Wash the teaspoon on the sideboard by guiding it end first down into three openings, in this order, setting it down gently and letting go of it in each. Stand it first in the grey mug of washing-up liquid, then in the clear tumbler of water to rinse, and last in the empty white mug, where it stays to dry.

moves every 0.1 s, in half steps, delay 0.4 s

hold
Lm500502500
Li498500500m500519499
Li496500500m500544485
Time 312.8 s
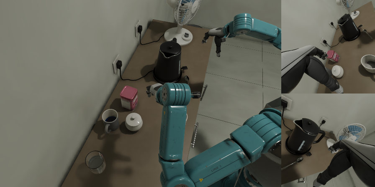C552 R586677456500600500455500589096t515488623i521606624m504606625e665656442 L515670361500600500545500411096t515512623i521394624m504394625e526672289

Li495500500m501554462
Lm502540457
Li498500500m502517470
hold
Lm500501494
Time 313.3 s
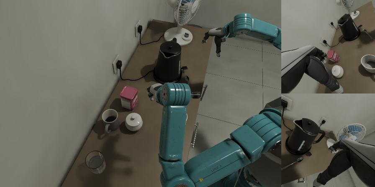C552 R586677456500600500455500589096t515488623i521606624m504606625e665656442 L515670361500600500545500411085t515512623i518395624m504429617e526672289

Li500501500m500500495
R516500500e517494509 L503510510504500499500t500495501i500504501
R540500502e545482521 L508524527512500496500i500505501
R569498504e571486528 L514542547522502493500t500492501i500509501
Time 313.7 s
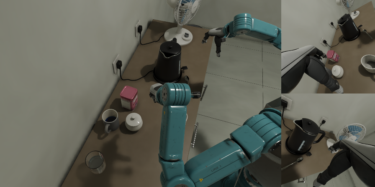C552 R586677456500600500455500589096t515488623i521606624m504606625e665656442 L515670361500600500545500411072t515512623i516395624m506457579e526672289

R595498504e586502529 L518556565530502489500t500493501
R606500506e597512526 L521566575534500488500t500494500i500506500
R607502510 L522572580536500487500t500495500i500505500
R604502510 L523574581537502489500t500494498i499505497
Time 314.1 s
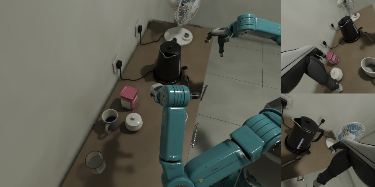C552 R591677456500600500455500589096t515488623i521606624m504606625e669654444 L516673366502600506545504411065t515507624i516400625m506456574e527675289

R597500507 L525574580537502489500t500496499i500506495
R581500505 L527572580534498488500t500495495i500505492
R558500503 L529570582531494488500t500495493i500505492
R531500501 L533568581524488489500t500490485i499504492
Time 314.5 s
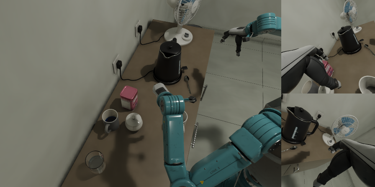C552 R613677457500600500455499589096t515488623i521606624m504606625e689656449 L521687383511595530545522413052t515499624i516409625m506456574e534689290

R512500499 L539566579515480490500t499494490i500504492e581572561
L546558571507472492500t500494492i501504493e588568573
L551542559495466494500t501495496i501505496e586558580
L549528546486466496500t502491497i501505498e575542586
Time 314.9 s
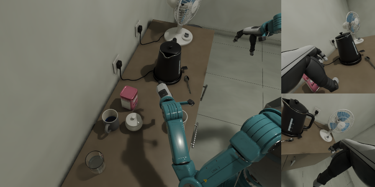C552 R628677458500600500455500589096t515488623i521606624m504606625e705658449 L527702400518584551550537421040t516492618i515417616m506456574e546705295

L544516537482466496500t500496499i500504500e564528587
L542510531479466496500t501493499i501505500e540514580
L539510530479466496500t501493500i501505500e513500571
L536512530479466496500t501495500i501505500e495492568
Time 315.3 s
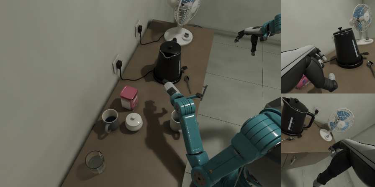C552 R629677458500600500455500589096t515488623i521606624m504606625e707658449 L537713414512583555567535434028t516483607i516423608m506456574e563719310

L538512529479468496500t500501500i500505500e487486571
L538512529479468496500t500500499i500504500e488480575
L536512530479468496500t500499500e496478579
L535512528479466496500t500501500e516478582
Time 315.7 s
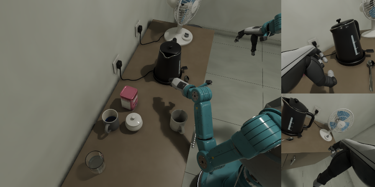C552 R629677458500600500455500589096t515488623i521606624m504606625e707658449 L545716421502590544582524448017t517474607i517429608m506456574e572722326

L536512530478468495500t500498499i501504499m500500499
R501500502 L538512532478468495500t500498500i500501500m500500501
L536512530479468496500t500497499i500502499m500500499
L536516530479468496500t500499500i499498500m500500501e562468569
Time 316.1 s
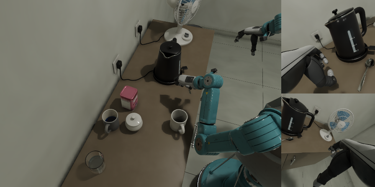C552 R629677458500600500455500589096t515488623i521606624m504606625e707658449 L553719426496595530593515467014t517474606i517434608m506456574e570719342

L538522532479468496500e579464565
L535544526482472496500t500501501e559472545
L528572516488480497500e513484520
L513576507493490498500e485496504
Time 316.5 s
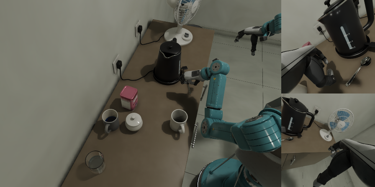C552 R629677458500600500455500589096t515488623i521606624m504606625e707658449 L560721432494599513599508489011t517472606i518436607m506457574e579713358

L501558502497496500500e478502495
L500532500e483504495
L500512500
hold
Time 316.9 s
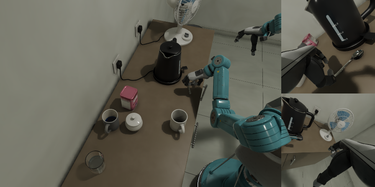C552 R629677458500600500455500589096t515488623i521606624m504606625e707658449 L567733436495600500600505507012t517472606i517434607m506457575e590708368

L500500500
hold
L500510500
L501522502500498500500e489500499
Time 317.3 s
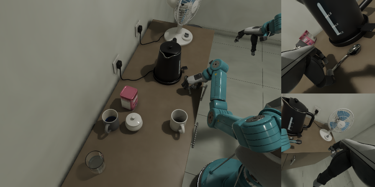C552 R629677458500600500455500589096t515488623i521606624m504606625e707658449 L567739436495600500600505507012t517472607i517434607m506457575e586708368

L501528502e482500499
L500524500e485500497
L500516500e492500496
L500508500
hold
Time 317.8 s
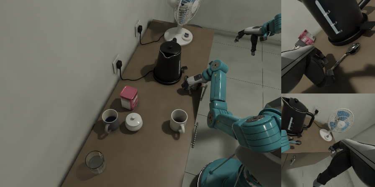C552 R629677458500600500455500589096t515488623i521606624m504606625e707658449 L567741436495600500600505508012t517472607i517434607m506457575e586708367

hold
hold
hold
hold
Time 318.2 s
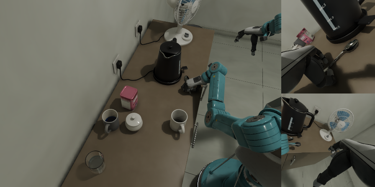C552 R629677458500600500455500589096t515488623i521606624m504606625e707658449 L567745437495600500600505508012t517472606i517434607m506457575e584708367

hold
Lt500497500i500503500
Lt501495500i501504501
L499502498i501505500
Lt500497500i500505500
L500502500i500505500
Lt500499500i501505500
Lt500498500i501505500
Lt500497500i500505500
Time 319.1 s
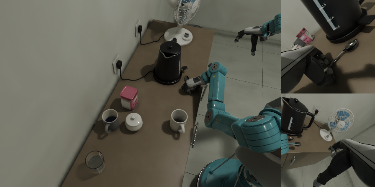C552 R629677458500600500455500589096t515488623i521606624m504606625e707658449 L567745436495600500600505508006t518468606i518438608m506457575e584708367

Lt500497500i500505500
L500502500t500499500i500502500
Li500502498m500500499
Lt501498498i501503497m500500497
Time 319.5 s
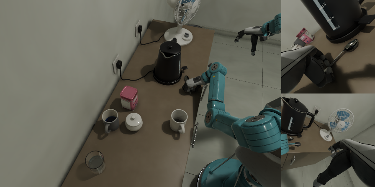C552 R629677458500600500455500589096t515488623i521606624m504606625e707658449 L567745436495600500600505508000t518466606i519444608m506457575e584708367

Li501503498
Lt501497499i501504499m500500497
Lt500497499m500500497
hold
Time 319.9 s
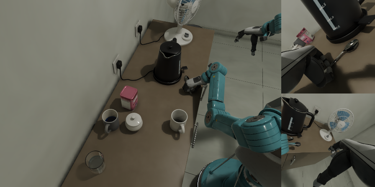C552 R629677458500600500455500589096t515488623i521606624m504606625e707658449 L567745436495600500600505508000t517465606i519445608m506457574e584708367

Li500504498m500500497
hold
hold
hold
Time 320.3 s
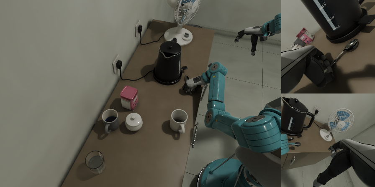C552 R629677458500600500455500589096t515488623i521606624m504606625e707658449 L567745436495600500600505508000t518465606i519446608m506456570e584708367

L499494498
L499482498e490496503
L500468500
L500458500t500495498i501505497m500499499e512498506
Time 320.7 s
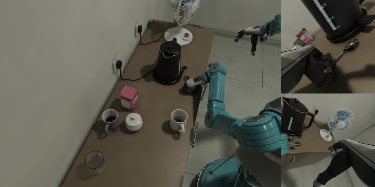C552 R629677458500600500455500589096t515488623i521606624m504606625e707658449 L567745436495600500600505508000t518465606i519446608m507456568e584708367

L493448495503506500500e529508495
L482442484504512499500t500494497i501505497m500500497e524516481
L463450466510520500500e481526459
L447464452513528500500e434534435
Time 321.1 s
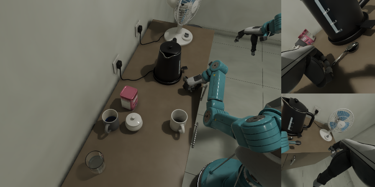C552 R629677458500600500455500589096t515488623i521606624m504606625e707658449 L567740436495600500600505508000t518465606i519447608m507456568e582707368

L442474446514534499500i501506497m500499498e423534421
L442476446516536498500e433528415
L442478446517536499500e439522410
L441478445516534500500e445516408
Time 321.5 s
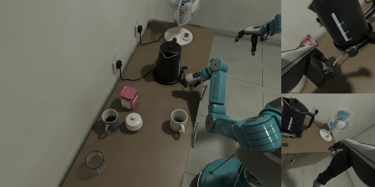C552 R629677458500600500455500589096t515488623i521606624m504606625e707658449 L562729431496600506600505497000t518465606i519446608m507456565e584711363

L438478447516534500500e457510409
L438476450514536502500e458502411
L434474455512536506500
L432472462511536507500
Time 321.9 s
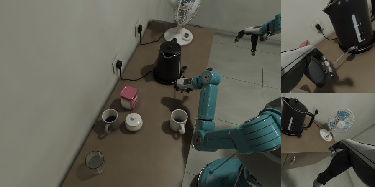C552 R629677458500600500455500589096t515488623i521606624m504606625e707658449 L549724420500598519596506472000t518465606i519446609m507455563e569717345

L428468467510536510500
L428466470509536511500
L427464476508534514500
L427462481507534515500
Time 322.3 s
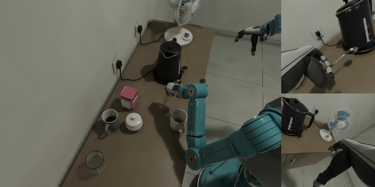C552 R629677458500600500455500589096t515488623i521606624m504606625e707658449 L536719411503596527585512448000t518465606i519446609m507455563e559718326

L429460487505534519500
L429460490505532519500
L427460491505532519500
L427458491505532519500t500496500i501507495
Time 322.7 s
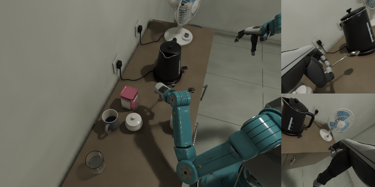C552 R629677458500600500455500589096t515488623i521606624m504606625e707658449 L520711405502595533567523429000t518464605i519446609m507455563e548711312

L427462491505532522500
L430464492506532523500
L434466491504530525500
L439470490503528526500
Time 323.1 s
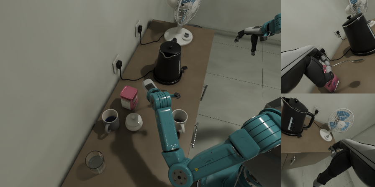C552 R629677458500600500455500589096t515488623i521606624m504606625e707658449 L504702403497593535543533416000t518463604i519446609m507455563e537700305

L443474486502526529500
L448478482502524532500
L454482483500522533500
L459486484500520533500t500496499i501506497
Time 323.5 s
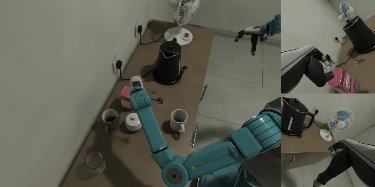C552 R629677458500600500455500589096t515488623i521606624m504606625e707658449 L489695402490591540517541410000t517462605i519446609m507455563e530691304

L466488483502518534500
L470492481501516537500
L472494481501514537500
L472496481500514536500
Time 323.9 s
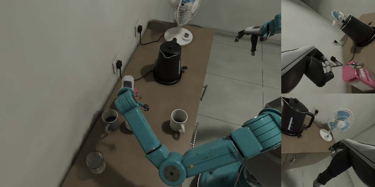C552 R629677458500600500455500589096t515488623i521606624m504606625e707658449 L478690398477587544492543410000t517462606i519449607m507455563e526686305

L472496481500516536500
L471496479500516536500
L470496481500516536500
L470494481500516536500
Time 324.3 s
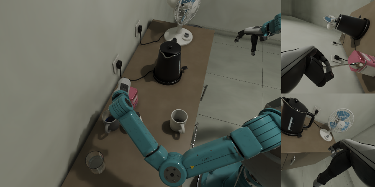C552 R629677458500600500455500589096t515488623i521606624m504606625e707658449 L471688395460578549470539413000t517462606i519449608m507455563e526685304

L470494481503514536500
L468496479503514536500
L470496481500516536500t501495498
L472496484500516536500
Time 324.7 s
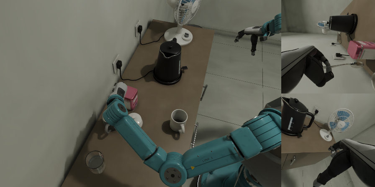C552 R629677458500600500455500589096t515488623i521606624m504606625e707658449 L464686391448566554451529418000t517462606i519449608m507455563e527686304

L473496485502514534500
L476502486501512530500
L481514489499508521500
L489524493500504513500
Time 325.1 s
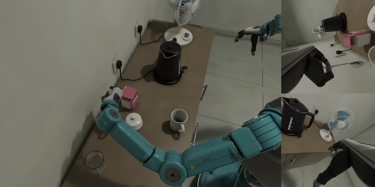C552 R629677458500600500455500589096t515488623i521606624m504606625e707658449 L458685387439550562436515425000t517462606i519449608m507455563e526686305

L496518498
hold
L500500500
hold
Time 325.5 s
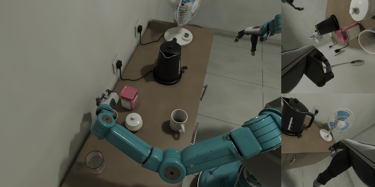C552 R629677458500600500455500589096t515488623i521606624m504606625e707658449 L453686384436537567428502430000t517462606i519449608m507455563e526685307

L502500499
L504498499498498494500
L510498500496494488500
L514496499495488481500
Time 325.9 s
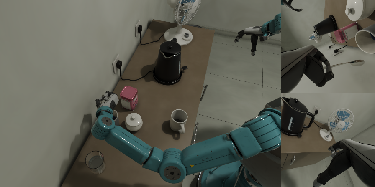C552 R629677458500600500455500589096t515488623i521606624m504606625e707658449 L453687384436536567428502430000t517462606i519449608m507455563e526686308

L519496498494486477500
L520496497493486475500
L522502498491486476500
L519528505486490486500
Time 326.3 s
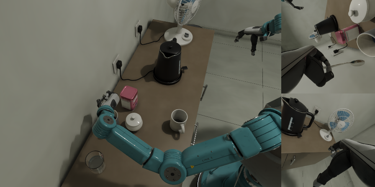C552 R629677458500600500455500589096t515488623i521606624m504606625e707658449 L454687384436541564431504428000t517462606i519449608m507455563e526686307

L517558512483494498500
L515580516481498508500
L514584517480500510500
L512576516483500511500
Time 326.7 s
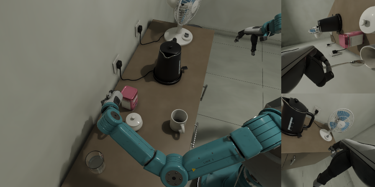C552 R629677458500600500455500589096t515488623i521606624m504606625e707658449 L458688383438556555440511421000t517462606i519449608m507455563e527686303

L511562514487500510500
L507546509491500507500
L504534505
L498524501497500500500
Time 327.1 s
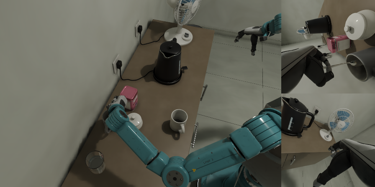C552 R629677458500600500455500589096t515488623i521606624m504606625e707658449 L461705386434560545441497419000t517462606i519449608m507455563e529689302

L500518500
hold
hold
L500502500
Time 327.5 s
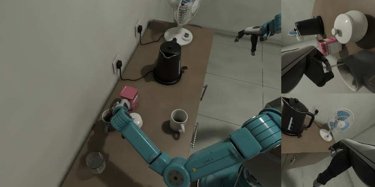C552 R629677458500600500455500589096t515488623i521606624m504606625e707658449 L462714388431559542442490419000t517462606i519449608m507455563e531692303

hold
Lt501496498i501504497
Lt500499499i500501499
Lt500501500i500499500
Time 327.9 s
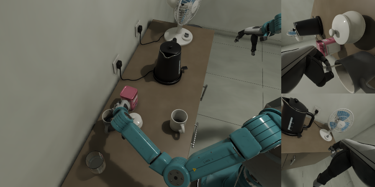C552 R629677458500600500455500589096t515488623i521606624m504606625e707658449 L462715388432560542442490419000t517462606i519449608m507455563e531693303

Lt500502500i500499500
Lt500502500i500498500
Lt500503500i499498500
Lt500505501i499493500m500500502
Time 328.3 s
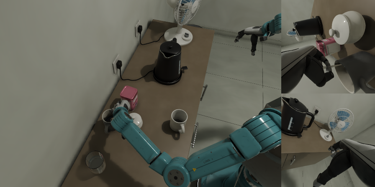C552 R629677458500600500455500589096t515488623i521606624m504606625e707658449 L463716388432560542442489419000t517462606i519449608m507455563e531693303

Lt500510501i499487500
Lt499511501i498486500m500501506
Lt500507500m500500506
Lt500502500m500500506
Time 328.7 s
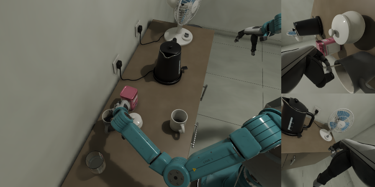C552 R629677458500600500455500589096t515488623i521606624m504606625e707658449 L462716388432560542442489420000t517465606i519446608m507455563e531693303

Li500499500m500501505
L500500500501500502500
L502498499504500505500m500500502
L505494496508500507500
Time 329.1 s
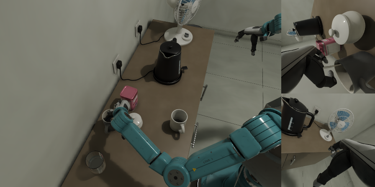C552 R629677458500600500455500589096t515488623i521606624m504606625e707658449 L462716388432560542442490419017t517476607i517431608m507456569e531693303

L509486493512502509500
L511482489514502512500
L511484491513502510500
L506490495509500508500
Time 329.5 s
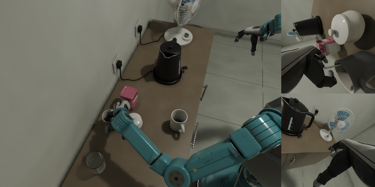C552 R629677458500600500455500589096t515488623i521606624m504606625e707658449 L463715388430558543442490419017t517475607i517431608m507456574e532693303

L503496498505500503500
hold
L500498500
hold
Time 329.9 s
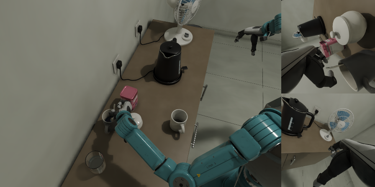C552 R629677458500600500455500589096t515488623i521606624m504606625e707658449 L465712386427548549441493419017t517475607i517431608m507456574e536697299

L498500501
L491506507498500501500
L484512512t500497500i500503500
L483512514t501495500i501505500
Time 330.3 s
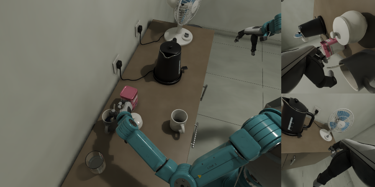C552 R629677458500600500455500589096t515488623i521606624m504606625e707658449 L465711386427547549442494419017t517475607i517431608m507456574e537698298

L489510511498500501500i501505500
L495506507i500505500
Lt500498499i500505500
Li501505500
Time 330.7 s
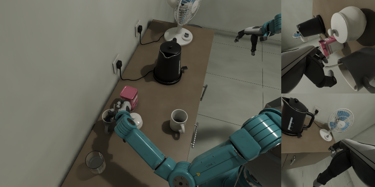C552 R629677458500600500455500589096t515488623i521606624m504606625e707658449 L463713388427547549442493419015t517474607i517433608m507456574e536697300

Lt500497500i501505500
Lt500497500i501505500
Lt500496500i500505500
Lt500496500i500505500
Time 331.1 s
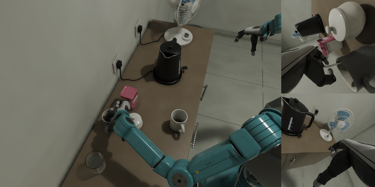C552 R629677458500600500455500589096t515488623i521606624m504606625e707658449 L462714389426547549442492419007t518470606i518439608m507456574e535697302

Li500505500
Lt500497500
Lt500497500
Lt500499499i500503498
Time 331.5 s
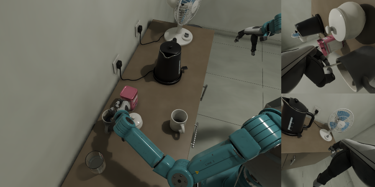C552 R629677458500600500455500589096t515488623i521606624m504606625e707658449 L462714389426547549442492419000t518466606i519445608m507456574e535697302

Lt501494496i502508495m500500498
L497496500502500499500t502489493i503512492m500500497
L493480495505500496500t502488492i503512491m500500497
L491458489509500495500t502486492i503513491m500500497
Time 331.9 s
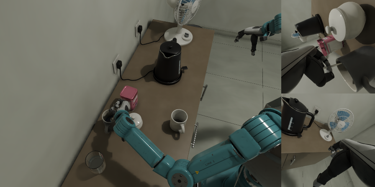C552 R629677458500600500455500589096t515488623i521606624m504606625e707658449 L462714389426547549442492419000t518463607i519448609m507456574e535697302

L489430486514500492500m500500497
L486412483519500488500m500500497
L483400478522500485500m500500497
L481402466520496487500
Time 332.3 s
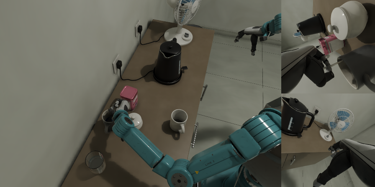C552 R629677458500600500455500589096t515488623i521606624m504606625e707658449 L461711388427547550442495419000t518462605i519450607m507456571e535697302

L480428442515484490500m500500497
L480460419509474495500
L480482406503468498500m500500497
L479492405502464499500
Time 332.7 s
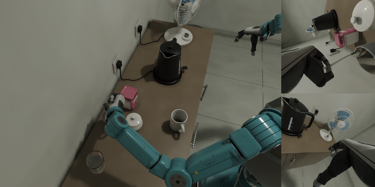C552 R629677458500600500455500589096t515488623i521606624m504606625e707658449 L458692384431546556442511419000t517462605i520451607m507456567e532692301

L479498402500462500500
L478500400500462500500
L476502399500462500500
L475502400500462500500
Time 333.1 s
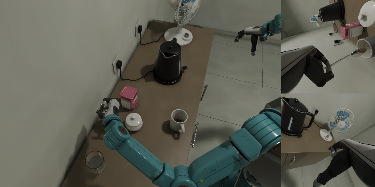C552 R629677458500600500455500589096t515488623i521606624m504606625e707658449 L453684366423546544459518411000t517462605i520451607m507456564e534692294

L475502407500464500500
L477504416498468501500
L483510440498478501500
L490514465500486500500
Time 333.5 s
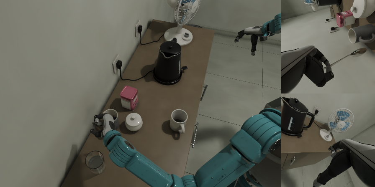C552 R629677458500600500455500589096t515488623i521606624m504606625e707658449 L448684344414546522485519403000t517462605i520451607m507456563e541696287

L495512484500492500500
hold
hold
hold
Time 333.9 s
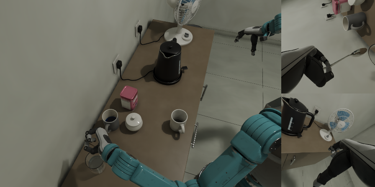C552 R629677458500600500455500589096t515488623i521606624m504606625e707658449 L443685328411545505504518402000t517462605i520451607m507456563e546698284

hold
L500500500497496505500
L501502502491494512500
L500502503489490519500
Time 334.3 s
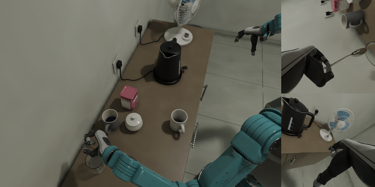C552 R629677458500600500455500589096t515488623i521606624m504606625e707658449 L443686327411545502507518402000t517462605i520451607m507456563e547699284

L500504503486488521500
L498510504483488521500
L498520507478490517500
L499536511473496508500i503511492m500499500
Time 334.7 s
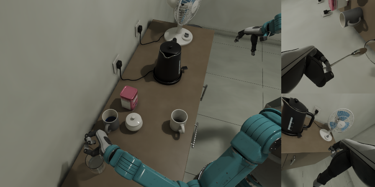C552 R629677458500600500455500589096t515488623i521606624m504606625e707658449 L443686327408540498509515402000t517462605i520451607m507456563e548700284

L498550514472498497500
L495558517470500491500
L492562519470500491500
L494562518470500491500
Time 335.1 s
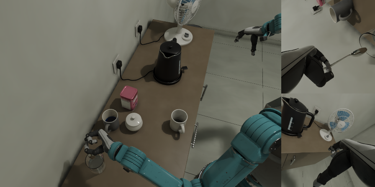C552 R629677458500600500455500589096t515488623i521606624m504606625e707658449 L442689327405526486515503401000t517462605i520451607m507456563e551704286

L496560518470500491500
L497556515473500491500
L497550512475500491500
L497538510484500492500
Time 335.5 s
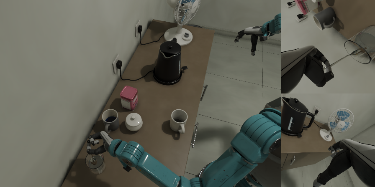C552 R629677458500600500455500589096t515488623i521606624m504606625e707658449 L441702331406527480515480403000t517462605i520451607m507455563e550703287

L497528505492500496500
L498522501e503506510
L500518500
hold
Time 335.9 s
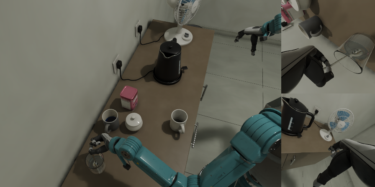C552 R629677458500600500455500589096t515488623i521606624m504606625e707658449 L441713333408528474513461409000t517462605i520451607m507455563e547703289

L502506499
hold
hold
Lt502493497i501506497
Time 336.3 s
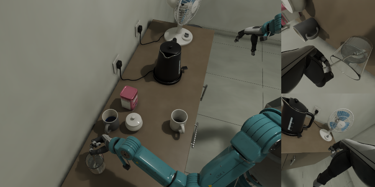C552 R629677458500600500455500589096t515488623i521606624m504606625e707657449 L440717334408529474513459410000t517462605i520451607m507455563e547703291

Lt501500500i500501500
Lt500501500i500499500
Lt500502500
Lt500502500i499499500
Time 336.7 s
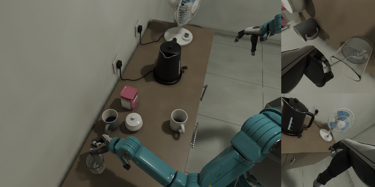C552 R629677458500600500455500589096t515488623i521606624m504606625e707658449 L440717334408529474513459410000t517462605i520451607m507455563e547703291

Lt500502499i499498500
Lt500508500i498487500m500501504
Lt500514501i498485500m500500504
Lt500510502i498486500m499502507
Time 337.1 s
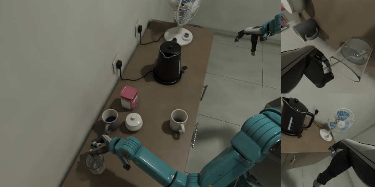C552 R629677458500600500455500589096t515488623i521606624m504606625e707658449 L440717334408529474513459410000t516464606i520449607m507455563e547704291

Lt501504500m499501507
Lt501499500
Lm500499503
L503498500m500500502
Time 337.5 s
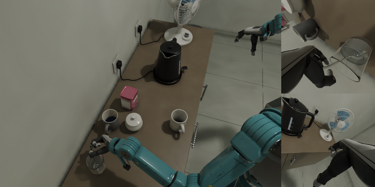C552 R629677458500600500455500589096t515488623i521606624m504606625e707657449 L440717334408529474513459410014t516475606i518436608m507456567e547704291

L507496502503496498500
L514492504508492497500m500500501
L519486508512490496500
L519486505512490496500
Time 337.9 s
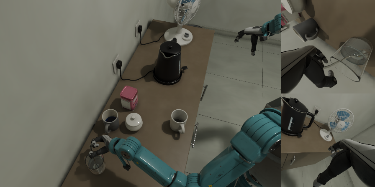C552 R629677458500600500455500589096t515488623i521606624m504606625e707657449 L440717334408529474513459410017t517476607i517431608m506456573e547704291

L515488503509492498500
L507492502506496498500
hold
L500500500
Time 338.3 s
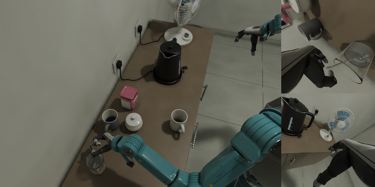C552 R629677458500600500455500589096t515488623i521606624m504606625e707657449 L444715335410533470517464408017t517475607i517431608m506457574e549705292

hold
hold
L489508499494500499500
L478514495489500499500t500497500i500503500
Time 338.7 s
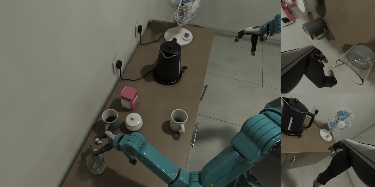C552 R629677458500600500455500589096t515488623i521606624m504606625e707657449 L445714335412535469519467407017t517475607i517431608m506457574e550707294

L476514496489500499500t500495500i500505500
L482512496493500498500
L492506499496500498500i500505500
L497502500t500498500i500505500
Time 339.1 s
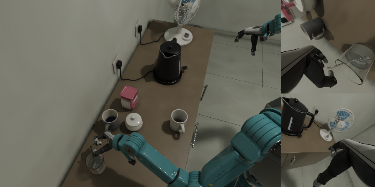C552 R629677458500600500455500589096t515488623i521606624m504606625e707657449 L444715335412535468519465408017t517475607i517431608m506457574e549706294

Li501505500
Lt501498500i501505500
Lt501497500i501505500
Lt500496500i500505500
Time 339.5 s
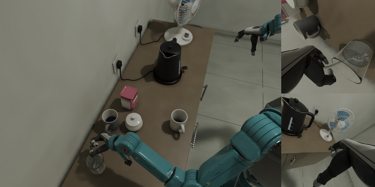C552 R629677458500600500455500589096t515488623i521606624m504606625e707657449 L441717334412534467519460410009t517470607i518437608m506457574e546704295

Li500505500
Lt500497500i501505500
Lt500497499i501504499
Lt500497499
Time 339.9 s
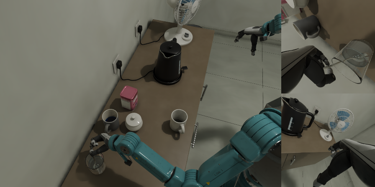C552 R629677458500600500455500589096t515488623i521606624m504606625e707657449 L441717334412534467519460410003t518468607i519443608m506457574e546704295

Lt500496500
Lt500499499i500503499
L500498500t501495496i501507495m500500497
L500486497507500502500t501491494i502511493
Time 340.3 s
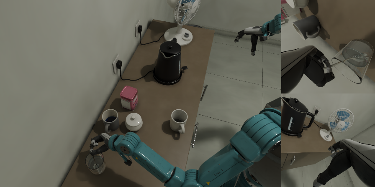C552 R629677458500600500455500589096t515488623i521606624m504606625e707657449 L441717334412534467519460410000t518464606i519448608m506457574e546704295

L502468493517500505500t501489494i502510493m500500497
L506450488523500507500t501489494i502511493m500500497
L505436483530500509500t501490495i502510494m500500497e514506489
L506430482534500511500t501494498i501506497m500500497
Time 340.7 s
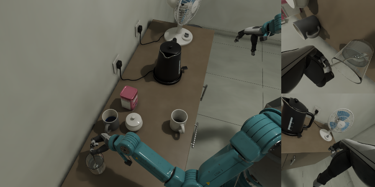C552 R629677458500600500455500589096t515488623i521606624m504606625e707657449 L441717334412534467519460410000t518462605i519450607m506457573e546704295

L507426479537500512500t501495498i501505497m500500497
L507424479536500510500m500500497
L510426484534498511500m500500497
L525436503531494511500
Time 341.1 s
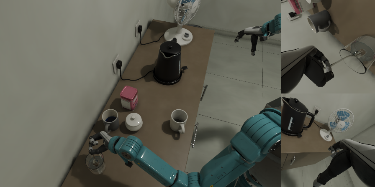C552 R629677458500600500455500589096t515488623i521606624m504606625e707658449 L442706331410535474520480404000t518462605i520450607m506456569e548705292

L541450523525488509500m500499498
L560474547511482504500t501493497i500506497m500499498e527546570
L572496566502478499500e533550591
L578504576496476498500
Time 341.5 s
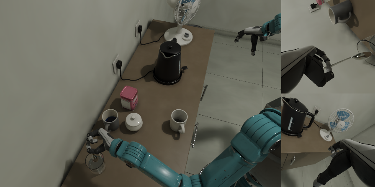C552 R629677458500600500455500589096t515488623i521606624m504606625e707658449 L444690328408534482522507403000t518462606i521450607m506456565e550705290

L577504579495474497500t501492496i497506496
L579504578495474497500t502491495i497507495
L579502575496476498500t503490494i499509493e538518587
L578502571496476498500t503488493i501511492e525508554
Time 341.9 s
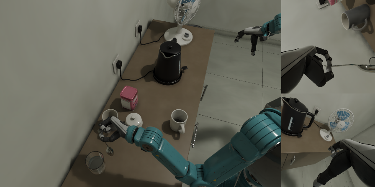C552 R629677458500600500455500589096t515488623i521606624m504606625e707658449 L457686339410534472534514407000t517462606i524451607m506455563e556714303

L580504567496478498500t503487492i502512492e514502537
L584502561497480500500e504498525
L587502556497482500500e498496520
L591498551498486501500e493494521
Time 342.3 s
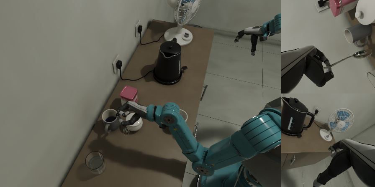C552 R629677458500600500455500589096t515488623i521606624m504606625e707658449 L475686354417534455551510414000t517462606i520451607m506455563e565720323

L596496547501488502500e502496529
L600496536501490502500e524502534
L602494529502494503500e543506535
L604492522502496503500e550508532
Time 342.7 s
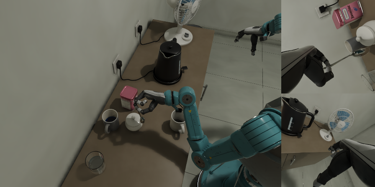C552 R629677458500600500455500589096t515488623i521606624m504606625e707658449 L493687367424534444562509422000t517461606i520451607m506455563e566720329

L604490520504498505500e552506528
L600490518504498505500e553504525
L592494517502498503500e561504523
L566502512501498502500e553504509
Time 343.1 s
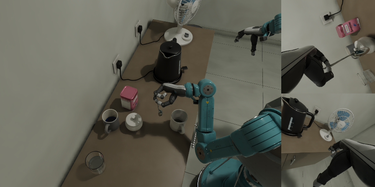C552 R629677458500600500455500589096t515488623i521606624m504606625e707658449 L515685374427533441566512426000t517461606i520451607m506455563e571721335

L536512507500500503500e533504497
L515510503e512504493
Lt503489493i502510493
Lt503493496i501506496m500499499
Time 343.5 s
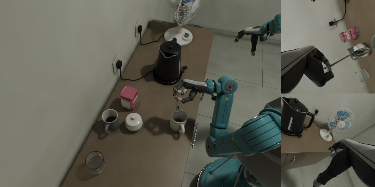C552 R629677458500600500455500589096t515488623i521606624m504606625e707658449 L536684378426533441566517427000t517461606i520451607m506455563e583722341

Lt503495497i501504497
hold
L497500500494502499500i500505497
L496502501487504503500
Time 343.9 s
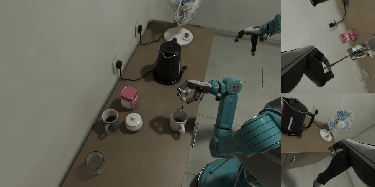C552 R629677458500600500455500589096t515488623i521606624m504606625e707658449 L539685379426532441566518427000t517462606i520451607m506455563e587722340

L491510502481506502500
L489522506477506500500
L487546510478506492500
L484570512480502485500
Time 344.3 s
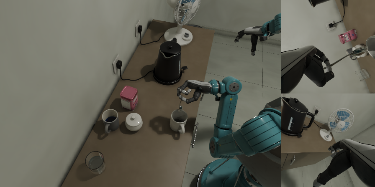C552 R629677458500600500455500589096t515488623i521606624m504606625e707658449 L538685379425531441565515426000t518462606i520450607m506454562e587722340

L483582514482500481500
L484580512484500482500t501493496i501507496m500500501e500502484
L487570510486502483500t501491496i501508495
L489558509489502486500t501490495i501509494
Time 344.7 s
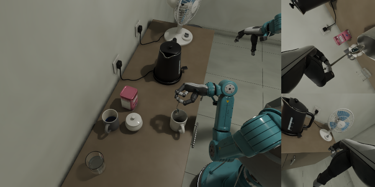C552 R629677458500600500455500589096t515488623i521606624m504606625e707658449 L536692380424523440562502422000t519462606i520450607m506454562e586723336

L493542508493500491500t502489494i501510493
L495528504496500495500t502490495i501510494
L498520501t501494497i500506497m500500499
L500514500t501495497i500505497
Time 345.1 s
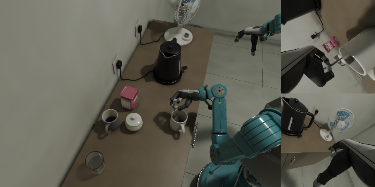C552 R629677458500600500455500589096t515488623i521606624m504606625e707658449 L533708382427525437561485422000t518462606i521450607m506455563e587724333

L501508502i501505497
hold
hold
L500500500499500498500t502492496i501506496m500500501
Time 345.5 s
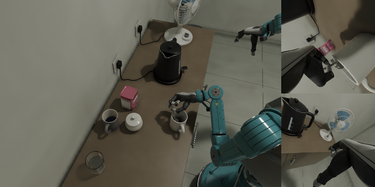C552 R629677458500600500455500589096t515488623i521606624m504606625e707658449 L532714383427526436561481423000t518462606i519450608m506454562e587724332

Lt503491495i502507495
Lt503490495i502509494
Lt502492496i501507496
Lt501497499i501503499
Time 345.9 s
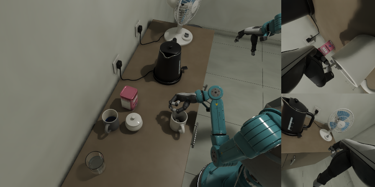C552 R629677458500600500455500589096t515488623i521606624m504606625e707658449 L532714383427526436561481423000t517462606i519450607m506455562e587724331

Lt500501500i500499500
Lt500501500i500499500
Lt500502500i500498500
Lt500502500i500498500
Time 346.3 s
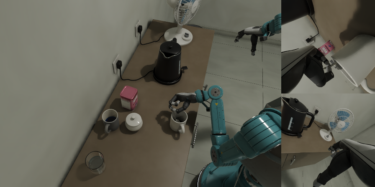C552 R629677458500600500455500589096t515488623i521606624m504606625e707658449 L532714383427526436561480423000t518462606i520450607m506455563e588724332

Lt500505500i499494500m500500501
Lt500510500i498486500m500501505
Lt500510500i498485500m500502507
Lt499508501i498489500m500502508
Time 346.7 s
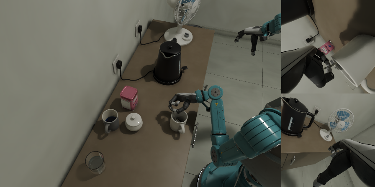C552 R629677458500600500455500589096t515488623i521606624m504606625e707658449 L532715383427526436561480423000t517464606i520448608m506454563e588724332

Lt500503501m500500506
Lt500500501m500500504
L501500502t500499500
L512494509
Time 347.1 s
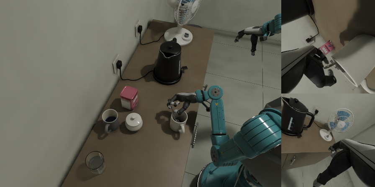C552 R629677458500600500455500589096t515488623i521606624m504606625e707658449 L532715383427526436561480423014t517474606i518434608m506456569e588724332

L523484520
R500500500 L536472533e493492539
L544460539e475486553
L544440539e474480567
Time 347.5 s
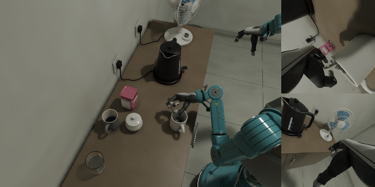C552 R629677458500600500455500589096t515488623i521606624m504606625e707658449 L533714384427526436561480423017t517475607i517431608m506457574e588724332

L538422536e477472577
L535410531e495468581
L532408528e521466578
L526422523e529468563
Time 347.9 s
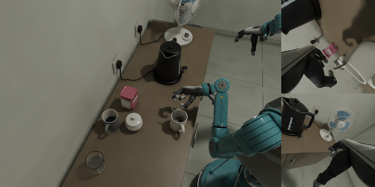C552 R629677458500600500455500589096t515488623i521606624m504606625e707658449 L541707391427526436560480423017t517475607i517431608m506457574e586722339

L518444516e525474544
L509470508
hold
L501498502501500502500
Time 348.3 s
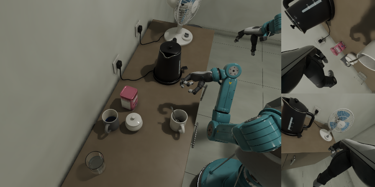C552 R629677458500600500455500589096t515488623i521606624m504606625e707658449 L548689397427526437560480423017t517475607i517431608m506457574e586716356

L500500500
hold
hold
hold
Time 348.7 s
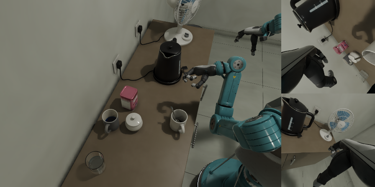C552 R629677458500600500455500589096t515488623i521606624m504606625e707658449 L550683399428526436561480423017t517475607i517431608m506457574e589712362

hold
hold
hold
hold
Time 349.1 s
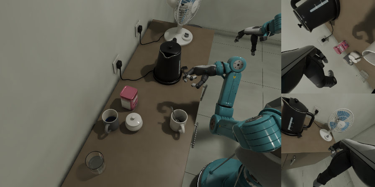C552 R629677458500600500455500589096t515488623i521606624m504606625e707658449 L550683399427526436561481423017t517475607i517431608m506457574e589712362

hold
hold
hold
hold
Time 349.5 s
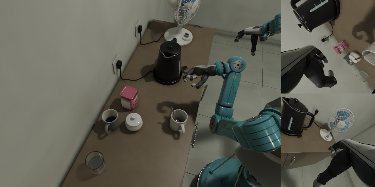C552 R629677458500600500455500589096t515488623i521606624m504606625e707658449 L550683399427526436561481423017t517475607i517431608m506457574e589712362

hold
hold
hold
hold
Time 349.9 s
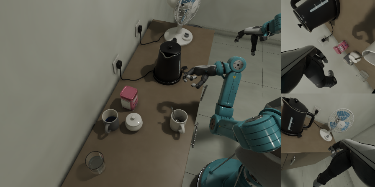C552 R629677458500600500455500589096t515488623i521606624m504606625e707658449 L550683399427526436561481423017t517475607i517431608m506457574e589712362

hold
hold
hold
hold
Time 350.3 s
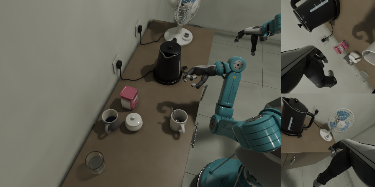C552 R629677458500600500455500589096t515488623i521606624m504606625e707658449 L550683399427526436561481423017t517475607i517431608m506457574e589712362

done
